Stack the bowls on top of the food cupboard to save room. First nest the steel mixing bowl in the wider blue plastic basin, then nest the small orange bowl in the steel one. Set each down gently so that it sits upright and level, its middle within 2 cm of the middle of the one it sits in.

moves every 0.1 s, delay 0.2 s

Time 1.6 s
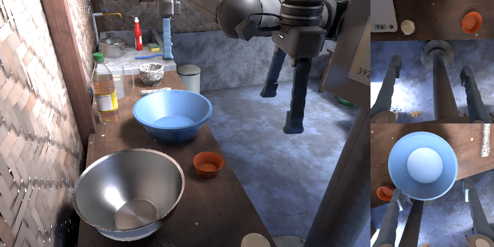C533 R486573472499600500494500600124e531530405 L548569363501600500496500600124e594504292

hold
R500501499
R499502496499500500500
R497504491498499500500
R495505486497499500500
R493507481496499499500
R491507476495499499489
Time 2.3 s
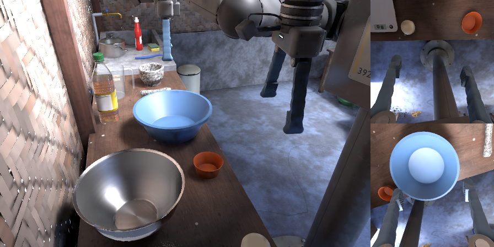C533 R485574469499600498494502600124e532530405 L548569363501600500496500600124e594504292

R490509471494498499500
R488510466493498499490
R487513462492498499500
R486514460491498499491
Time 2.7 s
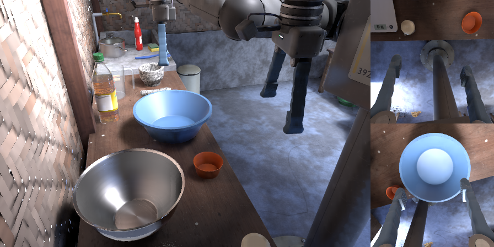C533 R482577460501600491492509599103e533531403 L548569363500600500496500600124e594504292

R486516457491497499500
R485517456490497499490
R484518454490497499500
R484519453490498499491
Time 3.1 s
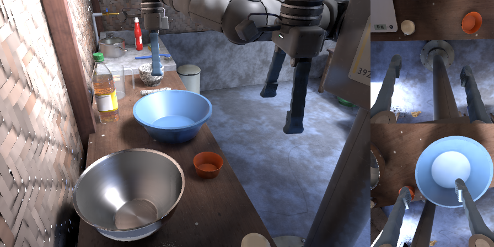C533 R476582446503598481489519598085e534533401 L548569363500600500496500600124e594504292

R484520452490498500500
R485520451490498500491
R486520452491497500500
R486521452491497499490
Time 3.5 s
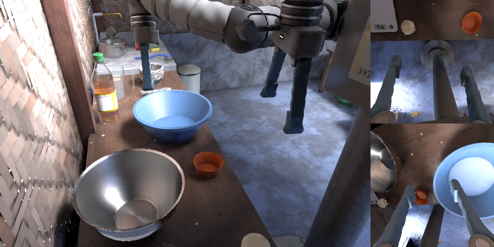C533 R471589430504595471487530595067e534538400 L548569363500600500496500600124e594504292

R486521453492498499500e501519499
R486521456492498499491
R487520459493499500500
R489519462494499500500
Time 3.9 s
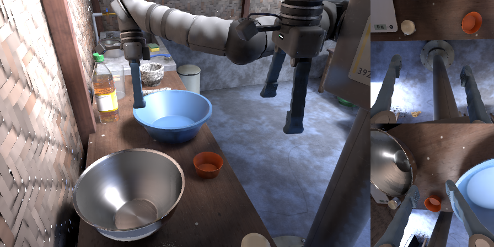C533 R466596414507592462484539591048e534545399 L548569363500600500496500600124e594504292

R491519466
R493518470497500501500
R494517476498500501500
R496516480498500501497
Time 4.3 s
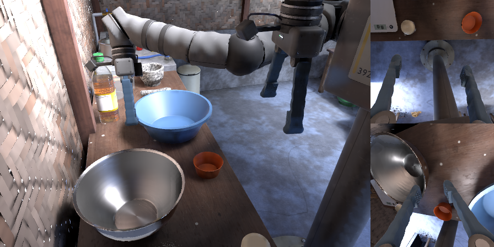C533 R462602402507590458484543589048e535552400 L548569363500600500496500600124e594504292

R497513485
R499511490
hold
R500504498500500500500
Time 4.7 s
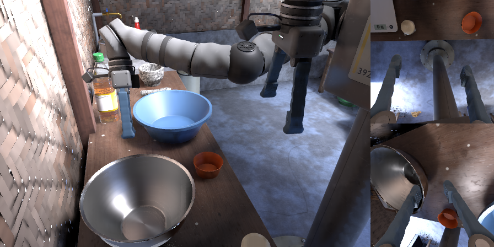C533 R461607396507590456483544588045e535557400 L548569363500600500496500600124e594504292

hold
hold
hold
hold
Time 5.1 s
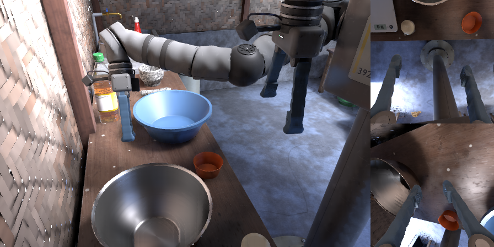C533 R461608396507590456483544588045e536558400 L548569363501600500496500600124e594504292

hold
R501500498500499500500
R501500495500498500500
R502499490500496500500
R503499486501494500500
R505498481501492500500
R506498478501491500500
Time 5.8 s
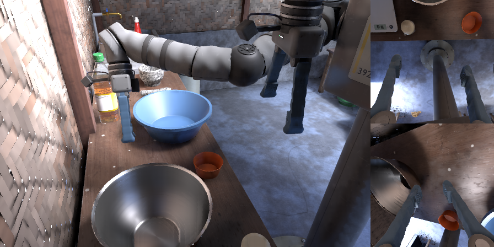C533 R461608394508590457481544588045e536557399 L548569363501600500496500600124e594504292

R506499476500490500500
R506500475500489501500
R506502476500489501500
R506504477500489500500
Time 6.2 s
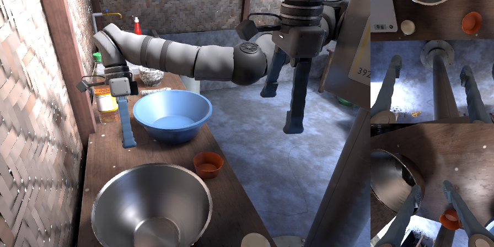C533 R463608386513590459471543585045e536556398 L548569363500600500496500600124e594504292

R506507480500490500500
R505509484500492500500
R504509488500494500500
R503507493500496500500
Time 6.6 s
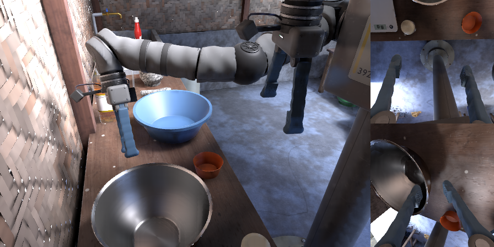C533 R465609379518590461460543581045e536556398 L548569363500600500496500600124e594504292

R502504497
hold
hold
hold
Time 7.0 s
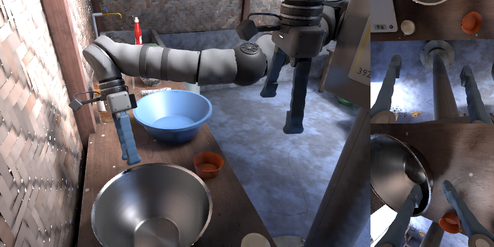C533 R466611376520590462457543579045e537557398 L548569363500600500496500600124e594504292

R500502499
R500505497
R501510495
R503514494500500500494
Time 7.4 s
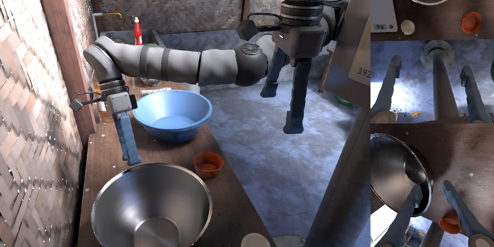C533 R466612376519590462457543579045e537557398 L548569363500600500496500600124e594504292

R504518493
R505520492500500500488
R505520492
R504518492500500501490
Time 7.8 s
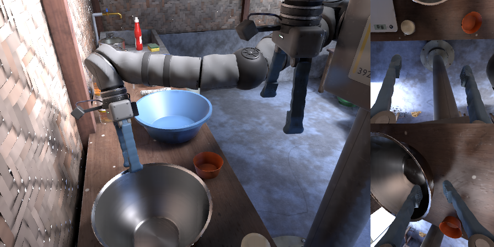C533 R467617374520590462457543579036e538560398 L548569363500600500496500600124e594504292

R503514493
R502511495
R501506497500500500500
hold
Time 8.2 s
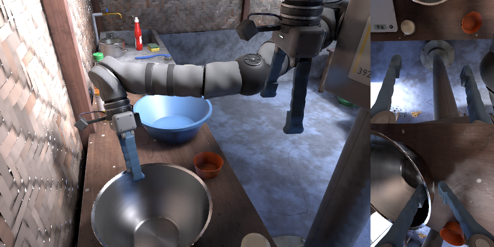C533 R468623371519591462456542579026e539563397 L548569363500600500496500600124e594504292

hold
R500500500500500500488
hold
hold
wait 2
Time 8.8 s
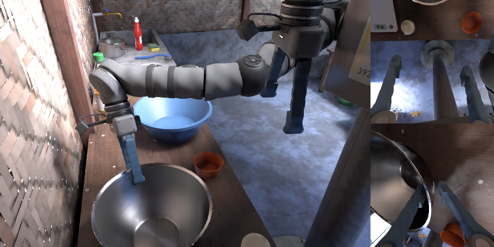C533 R468623371519590462456543579025e539563397 L548569363500600500496500600124e594504292

hold
R500500500500500500493
R500500500500500500493
R500499501500500500495
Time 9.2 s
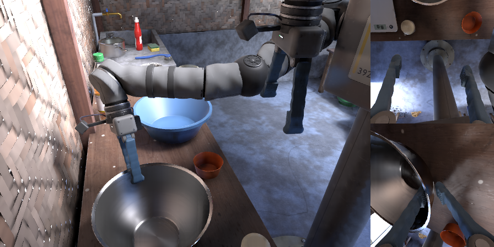C533 R468623371519590462457543579012e539563397 L548569363501600500496500600124e594504292

R500499501500500500495
R500499500500500500495
hold
hold
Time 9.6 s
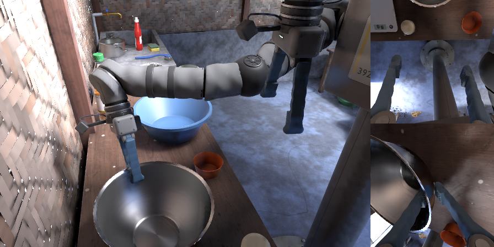C533 R468623371519590462457543579009e539563397 L548569363500600500496500600124e594504292

R500500500
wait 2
R499498500
R499496499
R499492499
R500489499
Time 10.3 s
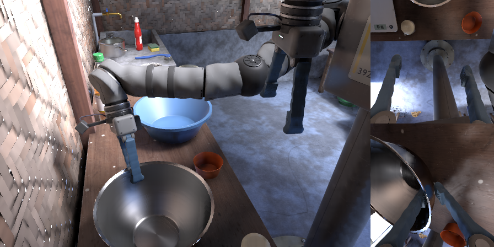C533 R468623371519591463457542580009e539563397 L548569363501600500496500600124e594504292

R500486500
R499483501
R499483502
R500483503498500499500
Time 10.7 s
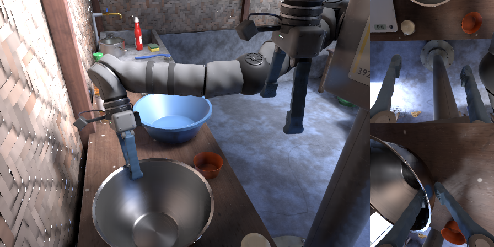C533 R468619371519591463456542580009e539561396 L548569363501600500496500600124e594504292

R500484504
R500485504
R499488503
R500492502
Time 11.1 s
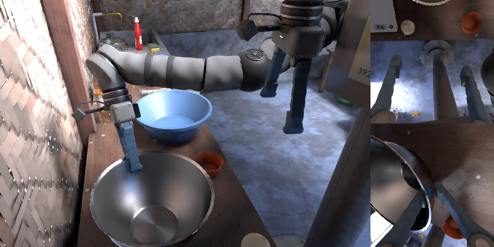C533 R468614372519591462456542579009e539559396 L548569363501600500496500600124e594504292

hold
R500498501
hold
hold
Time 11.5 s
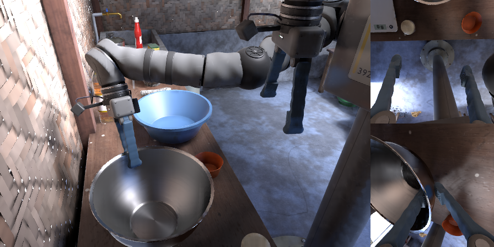C533 R468612373519591462456542579009e539558396 L548569363501600500496500600124e594504292

R500498501
R500496501
R500492503
R500489504
R498485507499501499500
R497483510
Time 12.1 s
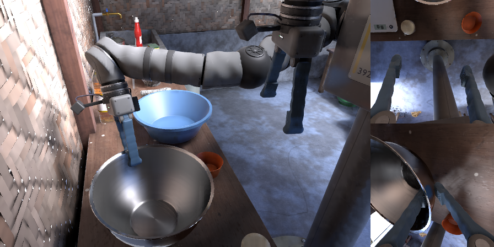C533 R468610373519591462456542579009e539557395 L548569363501600500496500600124e594504292

R497482514
R499481517499501499500
R501480520499502499500
R503479523
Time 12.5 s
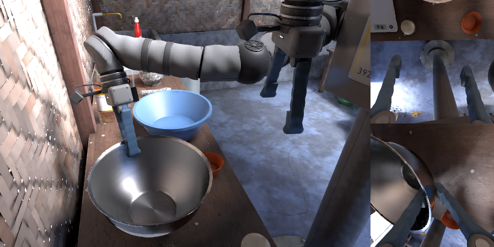C533 R467605378519591462457542580009e538553396 L548569363501600500496500600124e594504292

R502480526499502499500
R501481529e497475501
R500483533499502499500e496472503
R500484537499502499500e495468505
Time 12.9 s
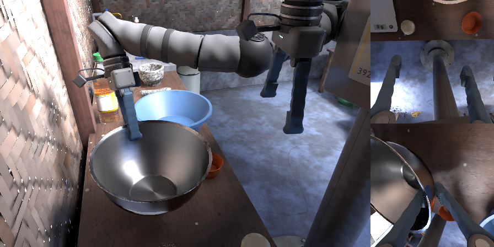C533 R468598386518590461459543581009e538548395 L548569363501600501496500600124e594504292

R502486540500502498500e494469507
R503487543500502498500e494472509
R505488545e493476510
R506489547499502499500e493479511
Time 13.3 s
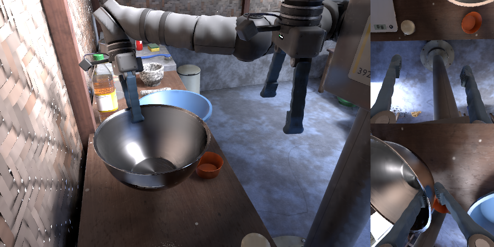C533 R469593399518590461461543582009e536538397 L548569363501600501496500600124e594504292

R506491548499502499500e492481513
R506492549499503499500e491482515
R506493548e490484517
R506494548499503498500e490485519
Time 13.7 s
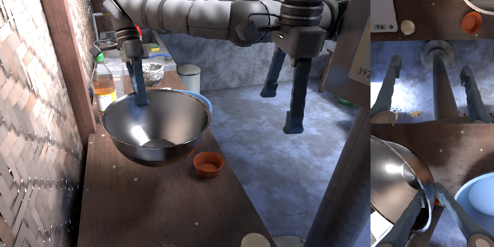C533 R471590415517590461463543583009e534532401 L548569363501600501496499600124e594504292

R507495548e489486520
R508495550500503498500e489485521
R508496551e489486523
R508496551499503499500e489487525
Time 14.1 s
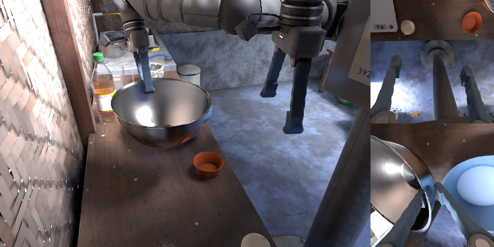C533 R474589432517590461466543584009e530527408 L548569363500600501496499600124e594504292

R508496551e488487527
R507497551499503499500e488489529
R506499550e488491531
R504501549499502499500e488494532
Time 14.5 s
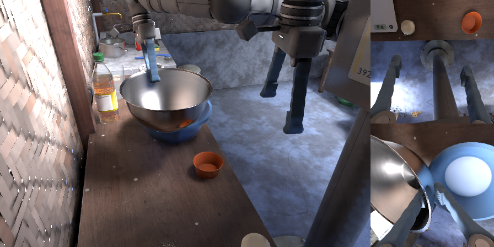C533 R477588449516590461468543585009e526523417 L548569363500600501496499600124e594504292

R504506548499502499500e488498532
R505510546499502499500e489502531
R505513542499503499500e490506529
R504515539e491508527
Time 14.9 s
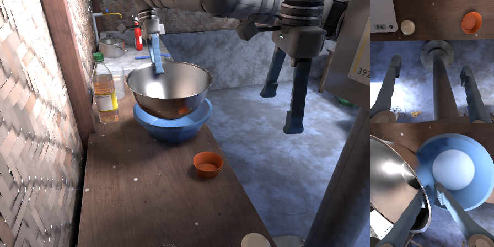C533 R478590465516591460470543586009e522523428 L548569363500600501496500600124e594504292

R503518536499502500500e491511526
R503521533499502500500e492514524
R504524527499502499500e493516520
R503525522e495518516
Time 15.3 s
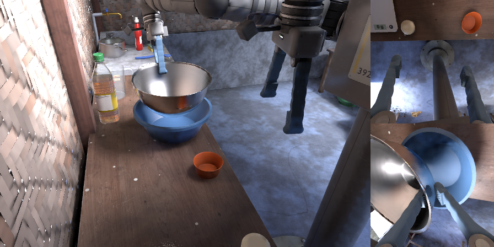C533 R480596478515591460473542586009e519527437 L548569363500600500496500600124e594504292

R502525516499501499500e496518512
R501524511e497518509
R500523507499501499500e498518506
R500522504499501499500e498516504
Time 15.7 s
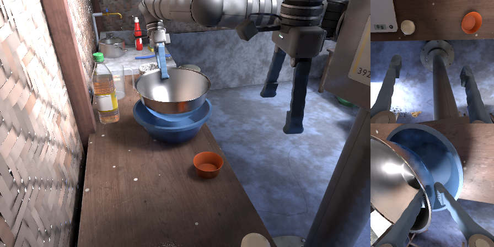C533 R481604484514591460474542587009e518534442 L548569363500600500496500600124e594504292

R499519502e499514503
R500514501e499510502
R500509501498501500500e500506502
R500505501e500503502
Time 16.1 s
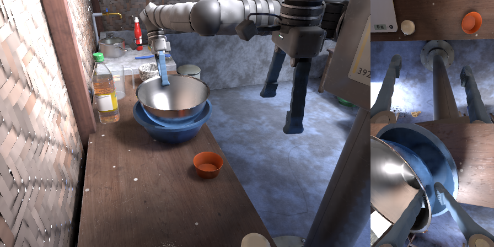C533 R481611485514591461475542587009e517540443 L548569363500600500496500600124e594504292

Re500501502
hold
hold
R500500500
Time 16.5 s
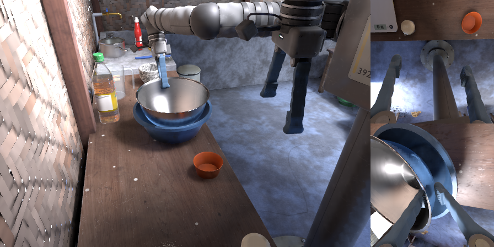C533 R481613486514591460475542587009e517541443 L548569363500600500496500600124e594504292

R500502500
R501504500
R501505500
R501505500
R500506500
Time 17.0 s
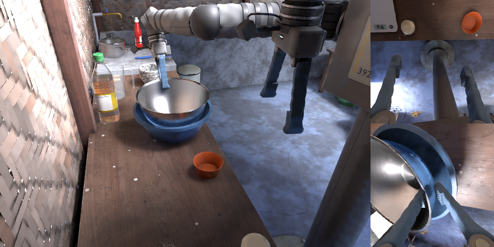C533 R481614486514591460476542587009e517542443 L548569363501600500496500600124e594504292

R500507500
R501509501
R501509501
R501509501
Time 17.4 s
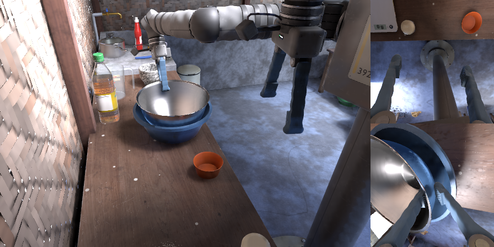C533 R481617486514591460476542587009e517544443 L548569363500600500496500600124e594504292

R500508501
R500509501
R500508501
R501507501
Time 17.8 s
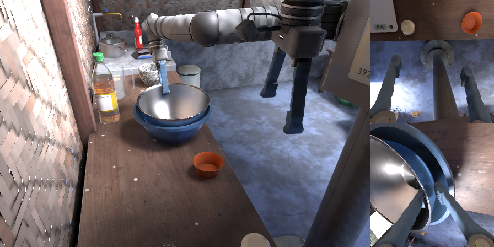C533 R481620486514590459476543587009e517547444 L548569363500600500496500600124e594504292

hold
R501503500
hold
hold
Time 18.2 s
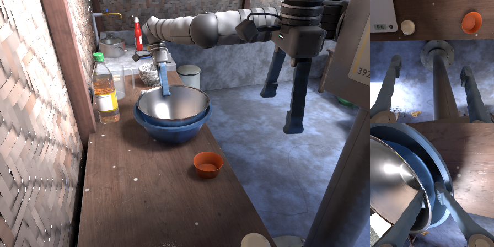C533 R481622486514590458476544587009e517548445 L548569363500600500496500600124e594504292

hold
R500502500502499501514
R500502500502499501505
hold
hold
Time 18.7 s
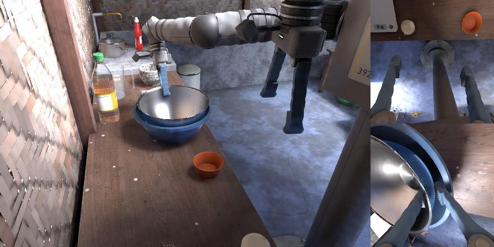C533 R481622486513591460476542587009e517548444 L548569363500600500496500600124e594504292

hold
hold
R500502500500500499505
hold
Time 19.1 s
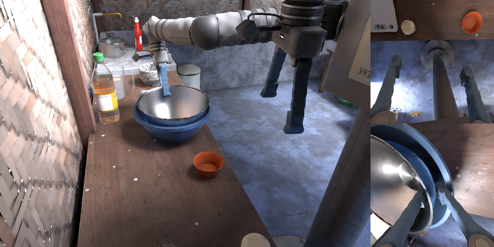C533 R481622486513591461475542587013e517548443 L548569363500600500496500600124e594504292

R500501499
R500501499
hold
hold
R500501500
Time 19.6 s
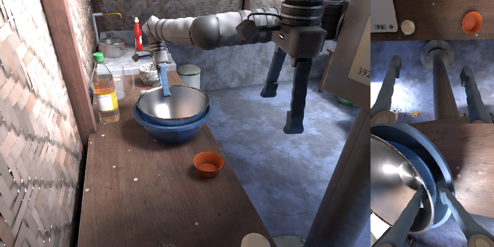C533 R481622486514591461475542587018e517548443 L548569363500600500496500600124e594504292

R499499501
R499496502499501500507
R498492503
R499488504500500500511
R498484505
R498481505500500500505
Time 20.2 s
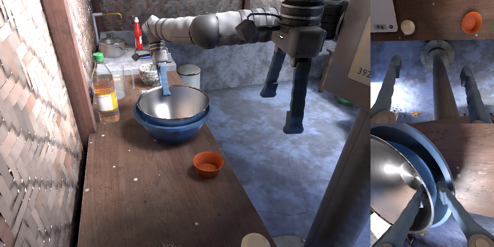C533 R481621486513591460475542587028e517547444 L548569363501600500496500600124e594504292

R498479506
R499479506500500500505
R499479504
R500480503500500500505
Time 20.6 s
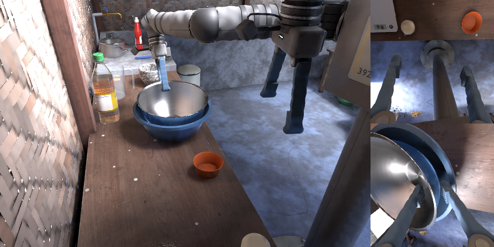C533 R480614488513591460475542587039e517542446 L548569363501600500496500600124e594504292

R500482501
R500485501500500499505
R500489500
R500493500
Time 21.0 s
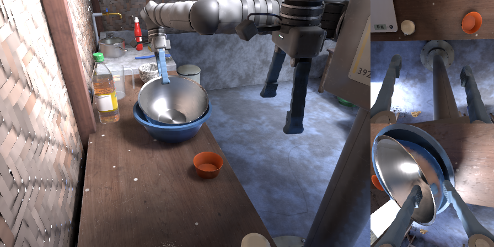C533 R480608489513591460475542587049e517537446 L548569363501600500496500600124e594504292

hold
hold
hold
hold
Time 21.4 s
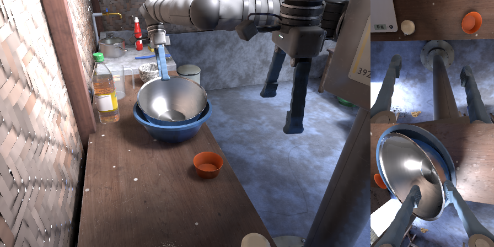C533 R480605489514591460475542587050e517536446 L548569363500600500496500600124e594504292

hold
R499501501500500501500
R499503502
R500505503501500501500e500501499
R500506503502500501500
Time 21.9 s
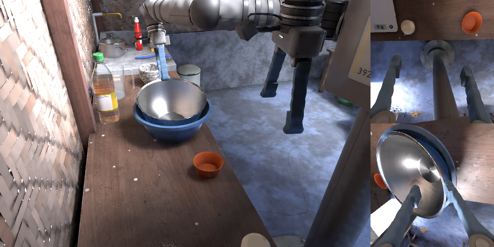C533 R480606489514591460475542587050e517536446 L548569363500600500496500600124e594504292

R500507503503501502500
R501508505504501502500
R501509505504501502500
R501510506504500502497
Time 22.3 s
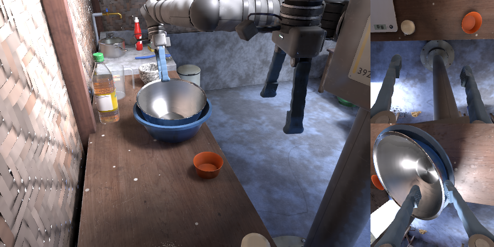C533 R480608490512592462475540588050e517537445 L548569363500600500496500600124e594504292

R500510505504500502500
R500510506504500502495
R500510506504500502500
R500510506504501503500
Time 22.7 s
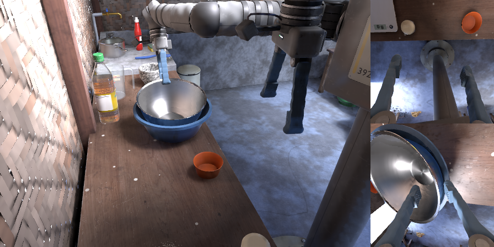C533 R480611492510594467474535590048e517541443 L548569363500600500496500600124e594504292

R501510504
R501509503503500502495
R500506503
R500504502502500501500
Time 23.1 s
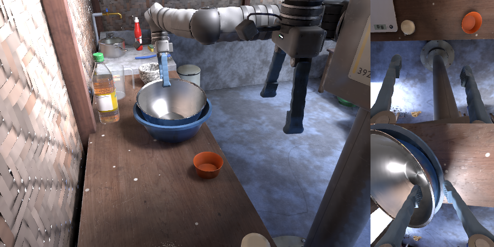C533 R480614494507595470474530592041e517545441 L548569363500600500496500600124e594504292

hold
hold
hold
R500500500500500500490
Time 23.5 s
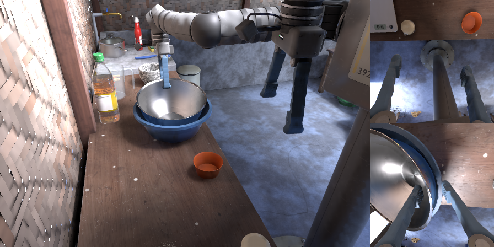C533 R480616494506596472474528592040e518546440 L548569363500600500496500600124e594504292

hold
hold
hold
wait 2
R500500500500500500490
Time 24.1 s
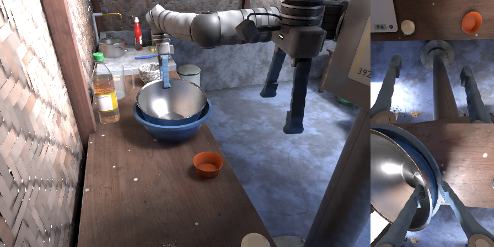C533 R480616494506596472474528592030e518546440 L548569363500600500496500600124e594504292

hold
R500500500500500500494
hold
R500500500500500500486
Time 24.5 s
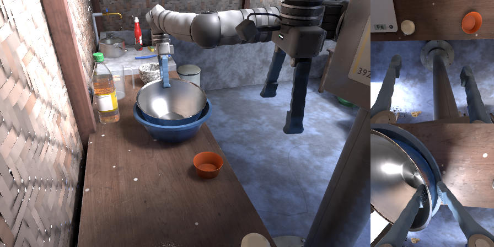C533 R480616494506596472474528592016e518546440 L548569363501600500496500600124e594504292

hold
hold
hold
hold
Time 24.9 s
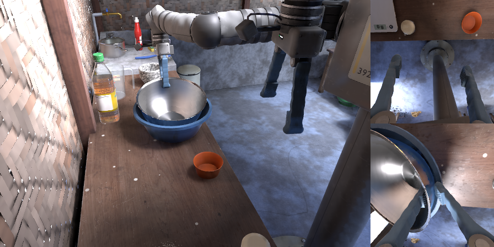C533 R480616495506596473474528592010e518547440 L548569363501600500496500600124e594504292

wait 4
R500498499498500499500
R500497499
R500496498497500499500
R501497496496500499500
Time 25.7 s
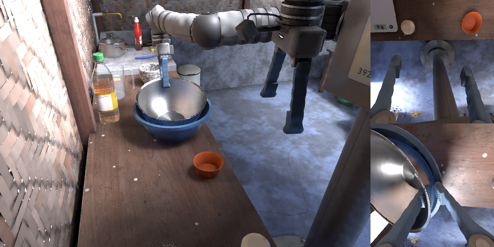C533 R480616494507596473474528592010e518546440 L548569363501600500496500600124e594504292

R501497495495500499500
R501499494495500499500
R501501494495500499500
R501503494495500498500
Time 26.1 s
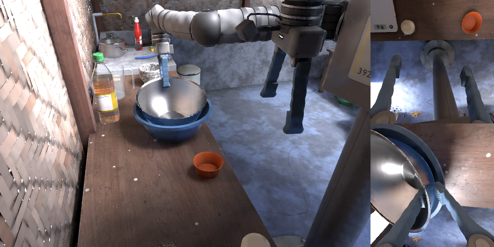C533 R481615493507595469474532591010e517545441 L548569363501600500496500600124e594504292

R502504495494500498500
R502503496494500498500
R501503497494500499500
R501503497494500499500
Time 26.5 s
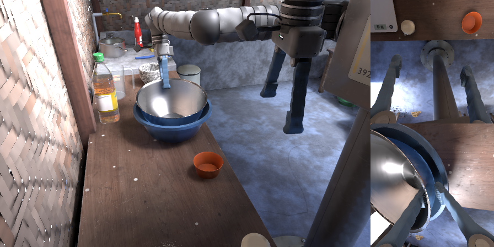C533 R481617491509593464475537589010e517544443 L548569363500600500496500600124e594504292

R501504498495500499500
R501504497496500499500
R501503497496500499500
R500502497
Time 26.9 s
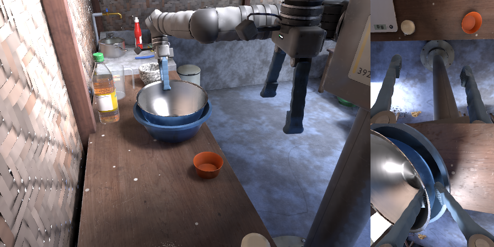C533 R481618490510591460475541588010e517545446 L548569363500600500496500600124e594504292

R500501498497500499500
hold
hold
hold
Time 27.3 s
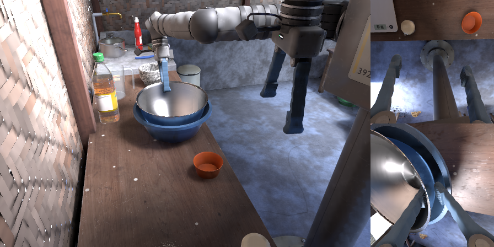C533 R481619489510590458475543587010e517545446 L548569363501600500496500600124e594504292

hold
R500500499
R501501500
R501502500
R501502501
R501503501499501500500
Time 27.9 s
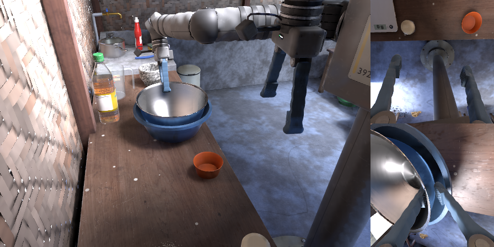C533 R482619489510590458475543587010e517545446 L548569363501600500496500600124e594504292

R501503501500501500500
R501503501
hold
R501503501
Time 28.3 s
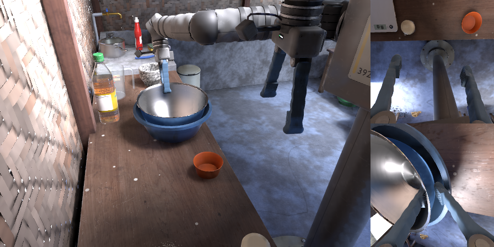C533 R482620490510590458476543587010e517546446 L548569363500600500496500600124e594504292

hold
R501503501
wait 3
R501502501501500500500
hold
R501501501
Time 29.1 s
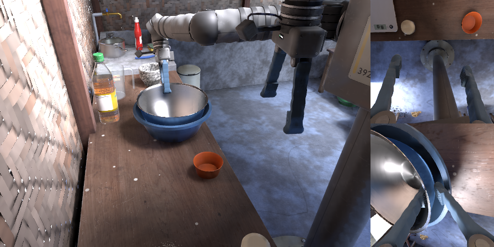C533 R482621490509590458476543587009e517546446 L548569363500600500496500600124e594504292

R501500501501500500500
R501499500502500500500
hold
hold
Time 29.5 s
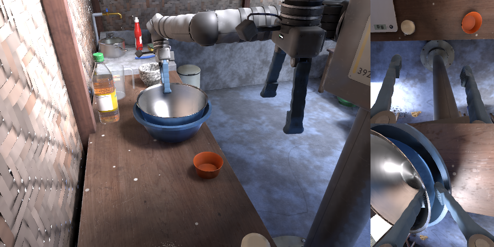C533 R482621490509591459476542587009e517546445 L548569363501600500496500600124e594504292

R499499500502499500500
R499499500
hold
R500499500
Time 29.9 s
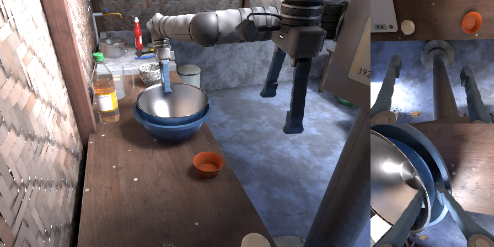C533 R482620490509591460476541588009e517547444 L548569363501600500496500600124e594504292

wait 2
R500500500502500501514
R500500500502500501504
R500500499501500500507
hold
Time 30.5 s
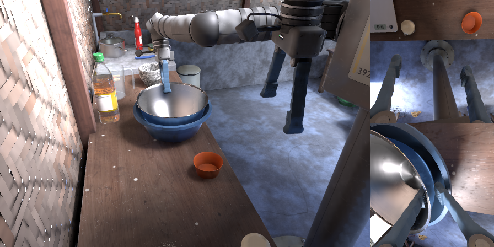C533 R482620490509592462476539589009e517547443 L548569363501600500496500600124e594504292

R500499498500500500511
R500497498
R500498498500500500503
R500497498
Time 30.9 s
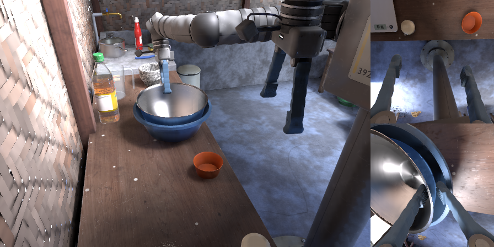C533 R482620489509592462475539589021e517547443 L548569363500600500496500600124e594504292

R500498498500500500504
R500497498
R501497499500500500503
R500496499
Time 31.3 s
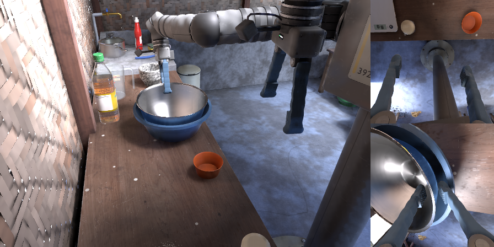C533 R482619489509592462475539589028e517546442 L548569363501600500496500600124e594504292

R500496500500500500504
R500497499
R501497499500500500504
R501497499
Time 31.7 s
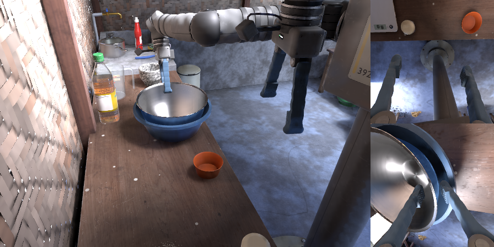C533 R482618488509592462475539589035e517545442 L548569363501600500496500600124e594504292

R500496500500500500504
R500495500
R500495500501500500504
R500495500
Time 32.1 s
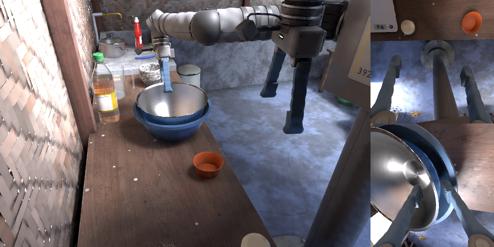C533 R482617488509592462475539589043e517544441 L548569363501600500496500600124e594504292

R500494499500500500504
R500494499
R500494500500500500505
R500495500
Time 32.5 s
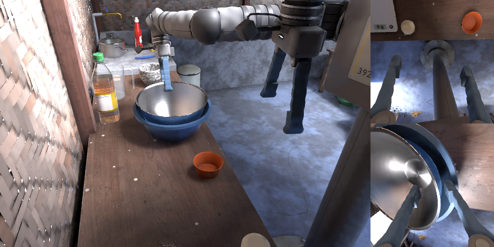C533 R482616488509592462475539589052e517543441 L548569363501600500496500600124e594504292

R500495499500500500505
R501495499
R501496499
R501496498
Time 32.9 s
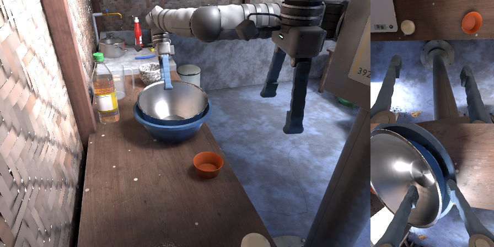C533 R482614488509592462475539589062e517542441 L548569363501600500496500600124e594504292

hold
hold
hold
hold
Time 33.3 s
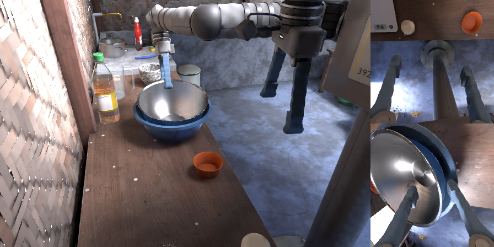C533 R483613487509592462475539589062e517541440 L548569363501600500496500600124e594504292

hold
R500500501
R500500502
R500500503
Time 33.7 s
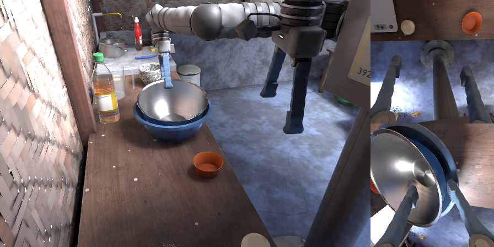C533 R482613487509592462475539589062e517541440 L548569363501600500496500600124e594504292

R499500503
R499500504
R499500504
R500500505
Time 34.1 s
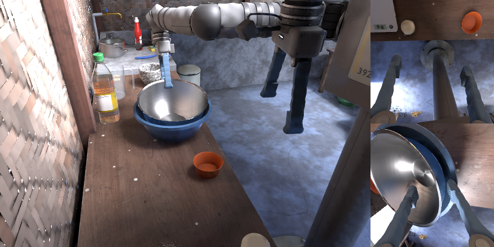C533 R482613488509592462476539589062e517541441 L548569363500600500496500600124e594504292

R500501505
R499501505
R499501504
R499501503
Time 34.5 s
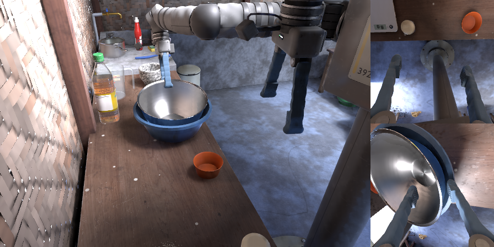C533 R482613490509592462475539589062e517541443 L548569363500600500496500600124e594504292

hold
R499501502
hold
hold
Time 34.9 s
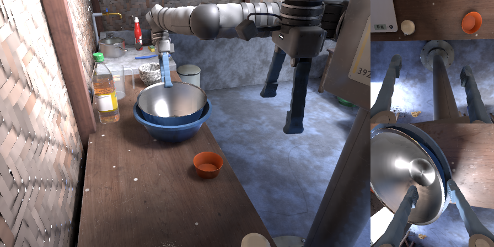C533 R482613491509592462475539589062e517542444 L548569363500600500496500600124e594504292

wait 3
R499499500
R499498500
hold
R500497500
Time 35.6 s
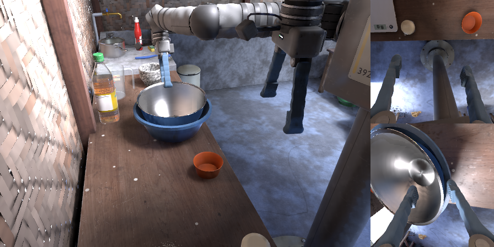C533 R482613491509592462475539589062e517542444 L548569363500600500496500600124e594504292

R501497499
R501496497
R501497495
R501499494
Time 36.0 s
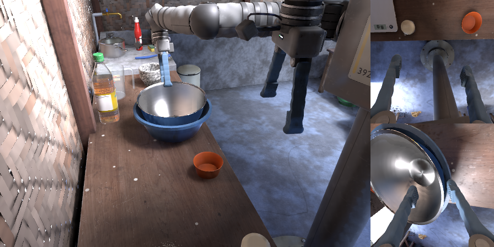C533 R482612491509592462475539589062e517541444 L548569363500600500496500600124e594504292

R501500495
R501502496
R501503496
R501504496
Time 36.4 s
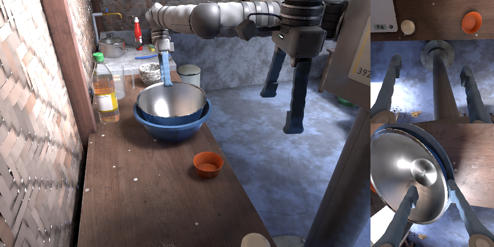C533 R482612489509592462475539589062e517540442 L548569363501600500496500600124e594504292

R501503496
R500503497
R500503497
hold
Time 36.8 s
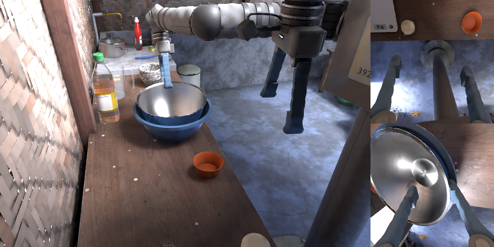C533 R482613488509592462475539589062e517541441 L548569363501600500496500600124e594504292

hold
hold
R501501499
hold
hold
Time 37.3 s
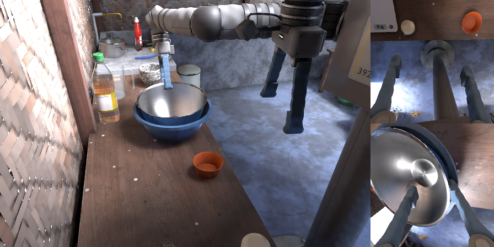C533 R482614487509592462475539589062e517542440 L548569363500600500496500600124e594504292

R500500498
R500500497
R501501496
R501501497
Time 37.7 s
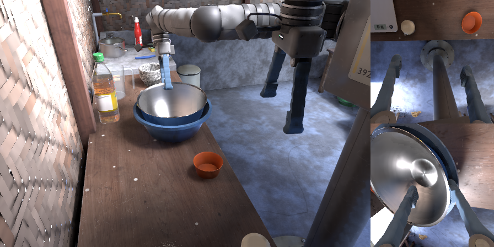C533 R482614487509592462475539589062e518542440 L548569363501600500496500600124e594504292

R501502497
R500501497
R500501497
R500501498
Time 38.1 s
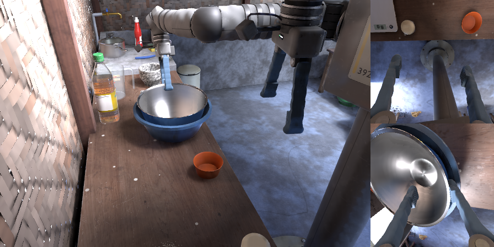C533 R483614486509592462475539589062e518542439 L548569363501600500496500600124e594504292

hold
hold
hold
hold
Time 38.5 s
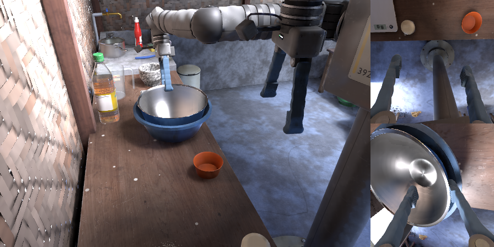C533 R483615485509592462475539589062e518543438 L548569363500600500496500600124e594504292

R499500501
R498499503
R498498506
R498497508
R498495509
R497492509
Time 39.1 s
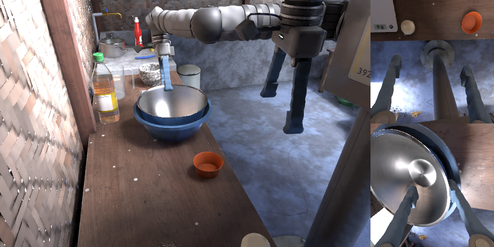C533 R482614486509592462475539589062e518542440 L548569363500600500496500600124e594504292

R497490509
R498488507
R500487505
R500486502
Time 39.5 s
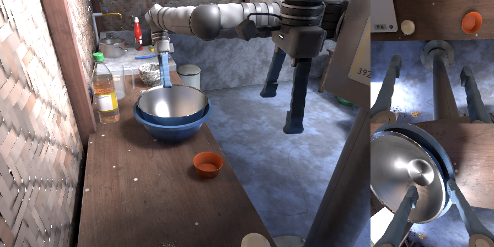C533 R481612489509592462476539589062e517540443 L548569363500600500496500600124e594504292

R500486500
R500486499
R500487499e501486500
R500488499
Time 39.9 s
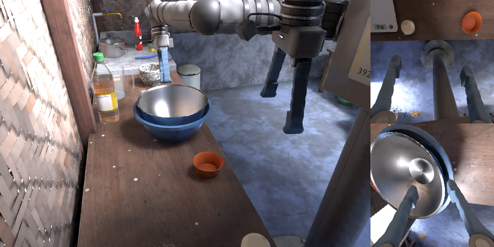C533 R481607490509592462475539589062e517536443 L548569363501600500496500600124e594504292

R500490500
R500493500
R500495500
hold
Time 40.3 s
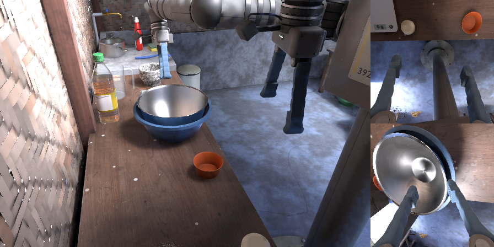C533 R481603490509592462476539589062e518533443 L548569363501600500496500600124e594504292

hold
hold
R501500498500501499500
R502499495501502499500
R503499491501503498500
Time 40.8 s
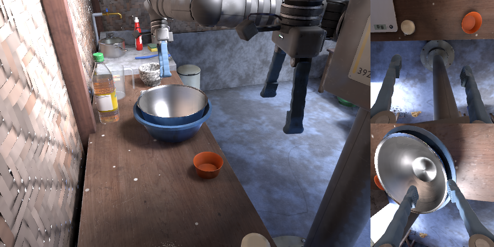C533 R481602490509592462476539589062e518532443 L548569363500600500496500600124e594504292

R505497487502505496500
R507496482502507494500
R509494478502509493500
R511493474503510492500
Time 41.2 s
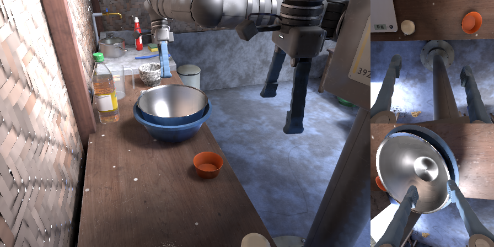C533 R482602487510592463481538590062e518532438 L548569363501600500496500600124e594504292

R512493471503512491500
R513493466503513490500
R514493462504514490507
R515494459504514489500
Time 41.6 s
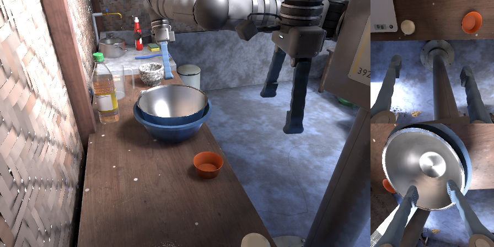C533 R486599478514592464496536593062e521533428 L548569363501600500496500600124e594504292

R516495457504515488514
R516497454504516488500e517498464
R517498452504516488508e519494464
R517498451504516487500e520491466
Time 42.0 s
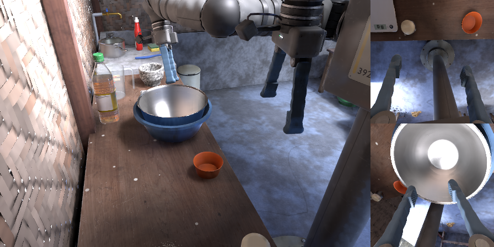C533 R491597464519592466516531594076e525534415 L548569363501600500496500600124e594504292

R517499451504516487507e521489468
R517502450504516487500e522489470
R518506449504515488508e523491470
R517510448503515489500e523494471
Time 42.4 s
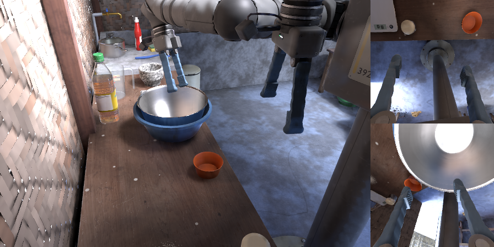C533 R496597447526590466538522590090e532531403 L548569363501600500496500600124e594504292

R516514448503514489507e523497473
R515518451503513490500e521501476
R514520457503512491500e517493483
R510516471502508494500e510480494
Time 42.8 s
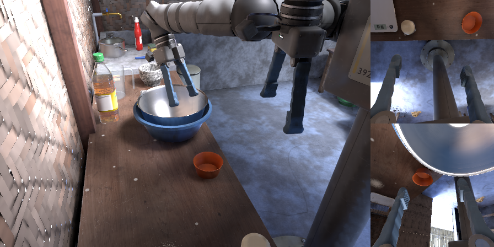C533 R501601430532588465556513582105e540530393 L548569363501600500496500600124e594504292

Re503469505
Re499464512
Re497463516
R501501498500501500507e498467516
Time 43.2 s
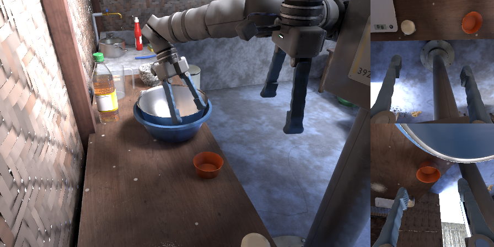C533 R504606420535586464563507577105e542522393 L548569363501600500496500600124e594504292

R505509490501503498500e501484506
R509519480502505496515e505503493
R512526475502506495500
R512528475502506496500e507517486
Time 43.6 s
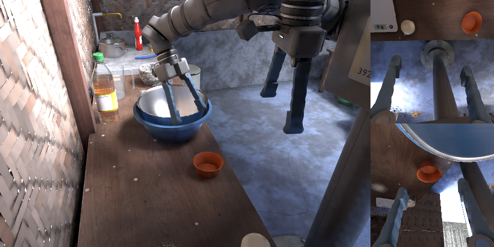C533 R505607418535586463565506576119e542515396 L548569363500600500496500600124e594504292

R509521483e503505495
Re499492504
R502505496500501500504e497486509
R505510494e499494504
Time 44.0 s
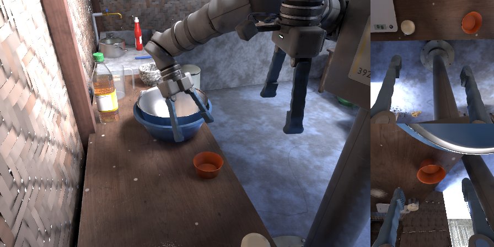C533 R509616411537585463570501572120e543518393 L548569363501600500496500600124e594504292

R509519489e502506495
R511524486e504513490
R511524487e503510493
R509521490e501506497
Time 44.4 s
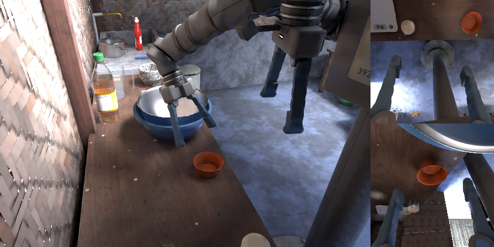C533 R510620408537585463570501572124e544518393 L548569363500600500496500600124e594504292

R508518493e499503499
R506513495e499503500
R503509497
R501505499
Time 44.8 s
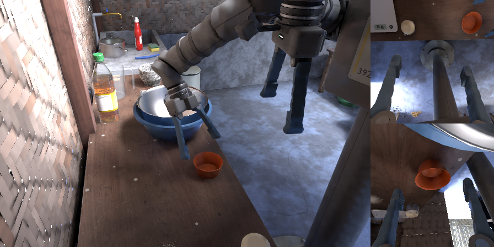C533 R513627405537585463570501571124e544519392 L548569363500600500496500600124e594504292

hold
hold
hold
R501502499
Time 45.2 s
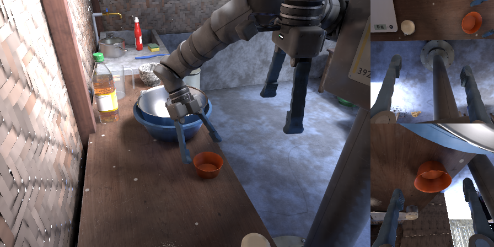C533 R514629405537585463570501571124e544520392 L548569363500600500496500600124e594504292

R502505498
R504509497e499502501
R506512495e498502501
R507515494e497501502
R508517493500500500494e498504500
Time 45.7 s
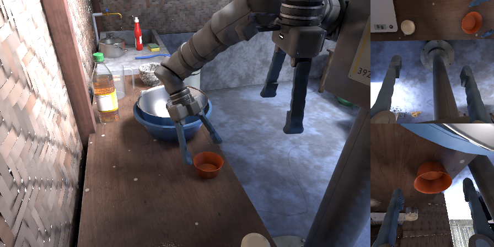C533 R515631404537585463570501571124e543521392 L548569363500600500496500600124e594504292

R507517493e498503501
R507515493500500500488e499504500
R506512494e498502501
R505509495e498500502
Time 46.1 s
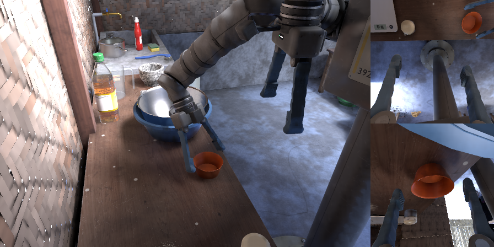C533 R517636402537585463570501572124e543522393 L548569363500600500496500600124e594504292

R503506497
hold
hold
R500500500500500500490
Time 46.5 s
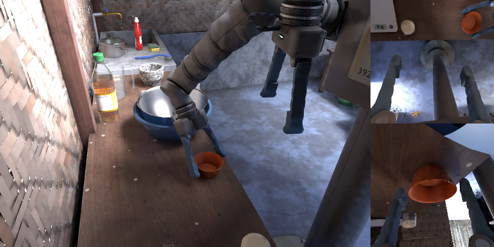C533 R519639400537585463570501571112e542522393 L548569363500600500496500600124e594504292

hold
R500500500500500500490
hold
R500500500500500500490
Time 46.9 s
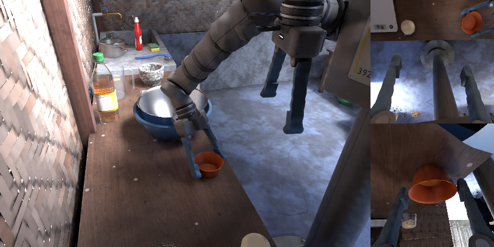C533 R519639400537585463570501571097e542522393 L548569363500600500496500600124e594504292

hold
hold
hold
hold
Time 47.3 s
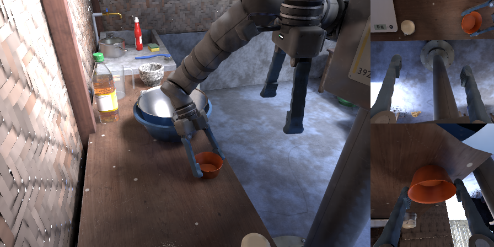C533 R519639400537585463570501571090e542522393 L548569363500600500496500600124e594504292

R500500500500500500490
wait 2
R500498500
R501496501
R501493501
R500491501
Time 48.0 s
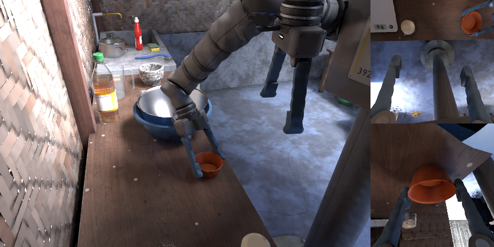C533 R519639400537585463570501571090e542522393 L548569363501600500496500600124e594504292

R500487502
R499483502
R499480503
R498477503e504482504
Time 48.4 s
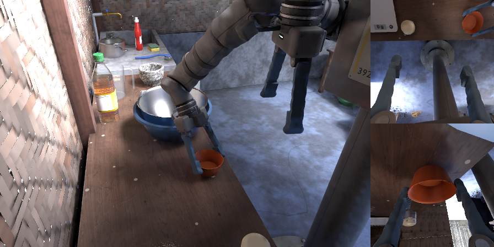C533 R519636400537585463570501571090e543519393 L548569363501600500496500600124e594504292

R498475505e504480505
R498471506e505477506
R497468507e505477506
R495466508e505476508
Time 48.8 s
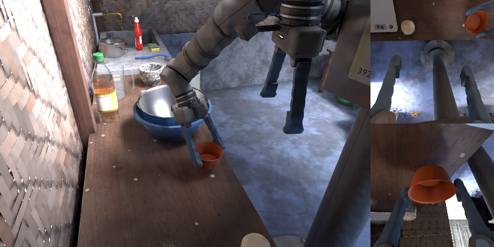C533 R518628402536585463570501571090e545512394 L548569363501600500496500600124e594504292

R494464510e504476510
R493463513e504475512
R492463517e502475515
R491463521
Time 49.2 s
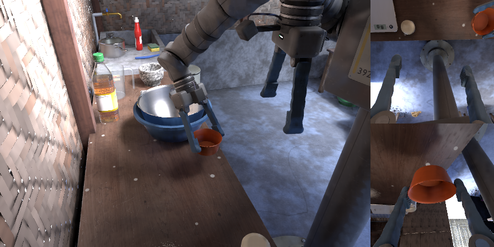C533 R517616405536585463570501571090e547504397 L548569363501600500496500600124e594504292

R489463525e500483513
R488464527e498486513
R486467530e495490515
R483470534e491494517
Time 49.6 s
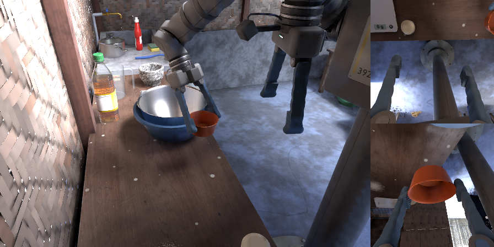C533 R514603412536585463570501571090e547497401 L548569363500600500496500600124e594504292

R481476537e486499519
R479482539e482505519
R479488541
R480494543e478510524
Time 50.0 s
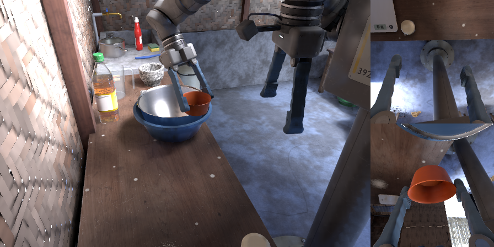C533 R508594423537585462570501571090e543496408 L548569363500600501496500600124e594504292

R480500543e476515524
R480507543e475517526
R480513541e475518529
R480518538e476518531
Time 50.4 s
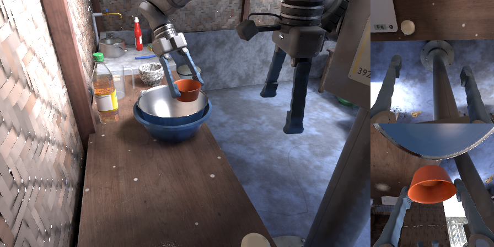C533 R502592438537585462570501571090e535500417 L548569363500600500496500600124e594504292

R482523533e479521527
R484526529e481523523
R487530525e483525520
R489533522e484526518
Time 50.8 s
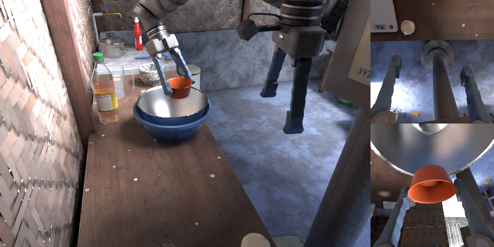C533 R495598451538585462570501572090e527507427 L548569363500600500496500600124e594504292

R491535518e486527515
R493535515e488527513
R495534512e490525510
R496532509
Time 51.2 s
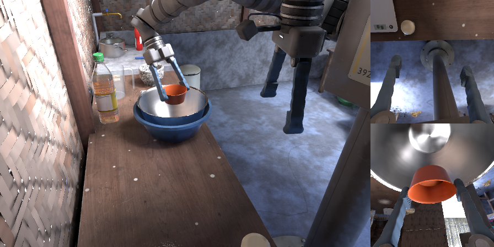C533 R492609458538585462570501572090e522517433 L548569363500600500496500600124e594504292

R497530507e494527501
R498528505e495530497
R499525503
R500521501
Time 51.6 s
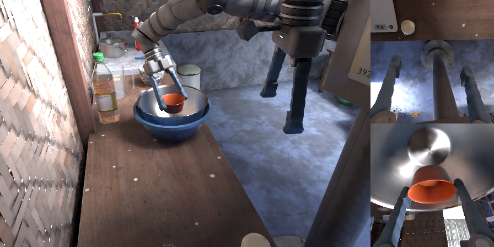C533 R490620461537585462570501571090e520526435 L548569363500600500496500600124e594504292

R500517501
R500514501
R500511502
R500508501
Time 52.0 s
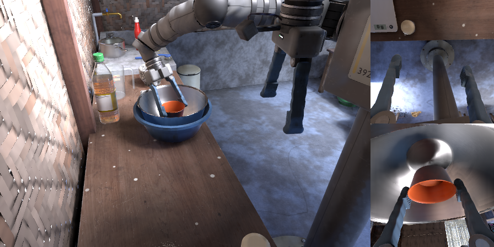C533 R490627462537585462570501571090e519532435 L548569363500600500496500600124e594504292

hold
hold
R500500500
hold
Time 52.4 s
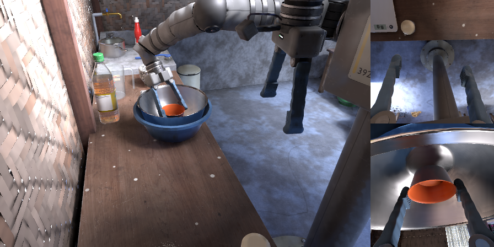C533 R490630462537585462570501571090e519534435 L548569363500600500496500600124e594504292

hold
R500501500
R500502500
R500504500
R500505500
R500506501
R499507501
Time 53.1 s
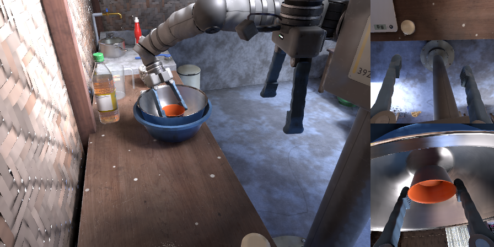C533 R490630462537585463570501571090e519535435 L548569363500600500496500600124e594504292

R500508501
R500509501
R501509501
R501508501
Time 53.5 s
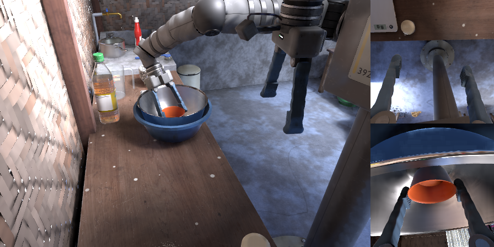C533 R490633462537585463570501571090e518537436 L548569363500600500496500600124e594504292

R501508501
R500507501
R500506500
R500504500
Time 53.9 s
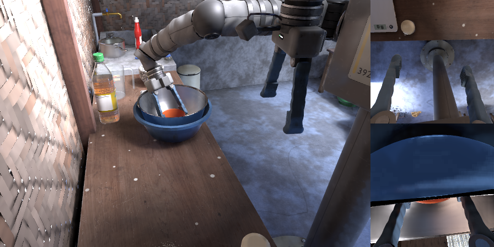C533 R491636463537585463570501571090e518539436 L548569363500600500496500600124e594504292

hold
R500501500
hold
hold
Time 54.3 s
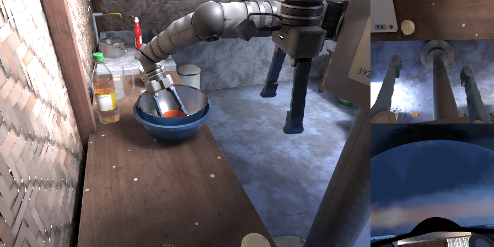C533 R491637463537585462570501571090e518540436 L548569363500600500496500600124e594504292

hold
R500501500
hold
R500502501
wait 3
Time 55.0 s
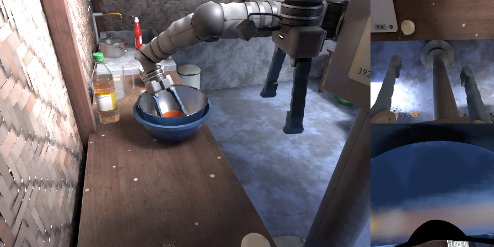C533 R491637463537585463570501571090e518540436 L548569363500600500496500600124e594504292

R500501500500500500514
R500501500500500500506
hold
hold
R500500500500500500505
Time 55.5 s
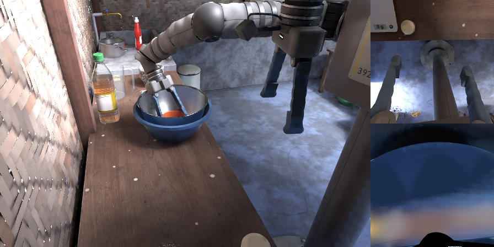C533 R491638463537585463570501571103e518541436 L548569363500600500496500600124e594504292

hold
hold
hold
hold
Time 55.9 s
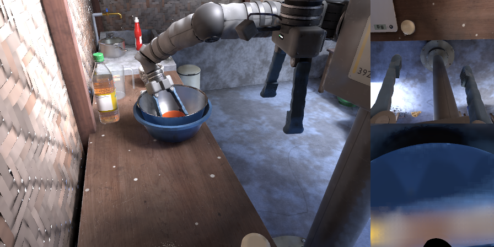C533 R491638463537585463570501571103e518541436 L548569363500600500496500600124e594504292

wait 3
R500497500
R499493500
R499488501
R498483502e500485502
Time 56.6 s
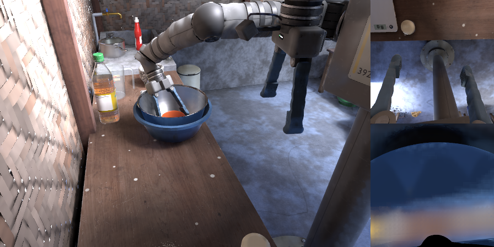C533 R491637463537585463570501571108e518540436 L548569363501600500496500600124e594504292

R497476503
R496470503500500500504
R494465504
R493462505500500500508
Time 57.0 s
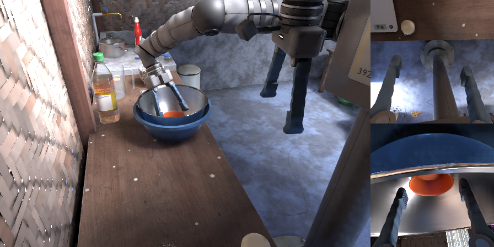C533 R490630464537585463570501571108e518534437 L548569363501600500496500600124e594504292

R494460505e503473506
R495459505500500500511e504471507
R496458504e504471507
R496458504500500499504e505473507
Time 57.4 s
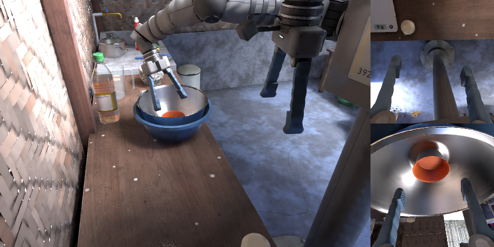C533 R488616465536585463570502571120e519525438 L548569363501600500496500600124e594504292

R495459504e505474508
R495460505
R496462505
R497464506
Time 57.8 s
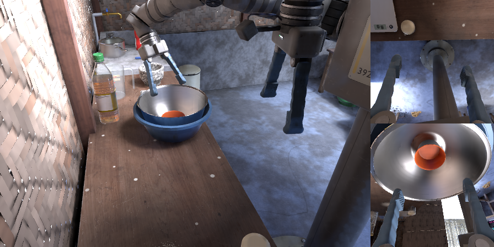C533 R486602467536585463570501571124e521516440 L548569363501600500496500600124e594504292

R497469505
R497474504
R498481502
R498487501
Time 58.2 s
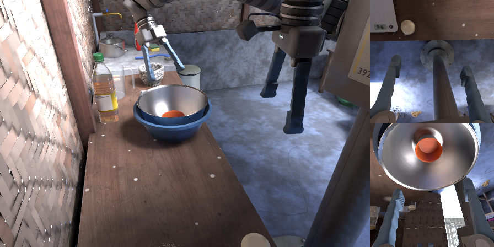C533 R485591469537585463570501571124e523510443 L548569363501600500496500600124e594504292

R499493500
hold
hold
hold
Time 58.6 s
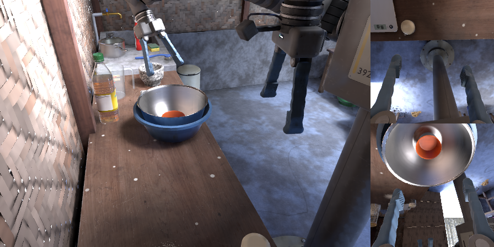C533 R484588469537585463570501571124e523508443 L548569363500600500496500600124e594504292

hold
hold
hold
hold
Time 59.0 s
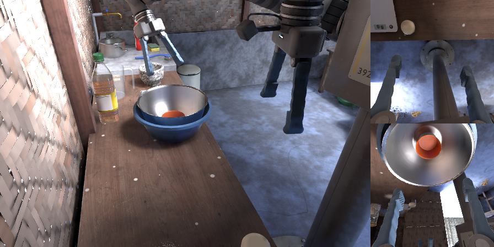C533 R484588469537585463570501571124e523508443 L548569363500600500496500600124e594504292

hold
hold
hold
hold
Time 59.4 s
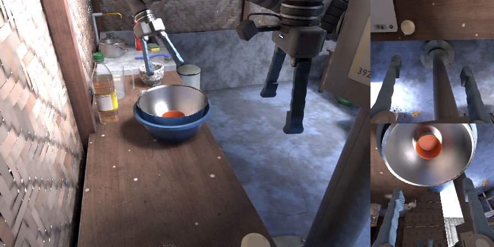C533 R484588469537585463570501571124e523508443 L548569363500600500496500600124e594504292

done
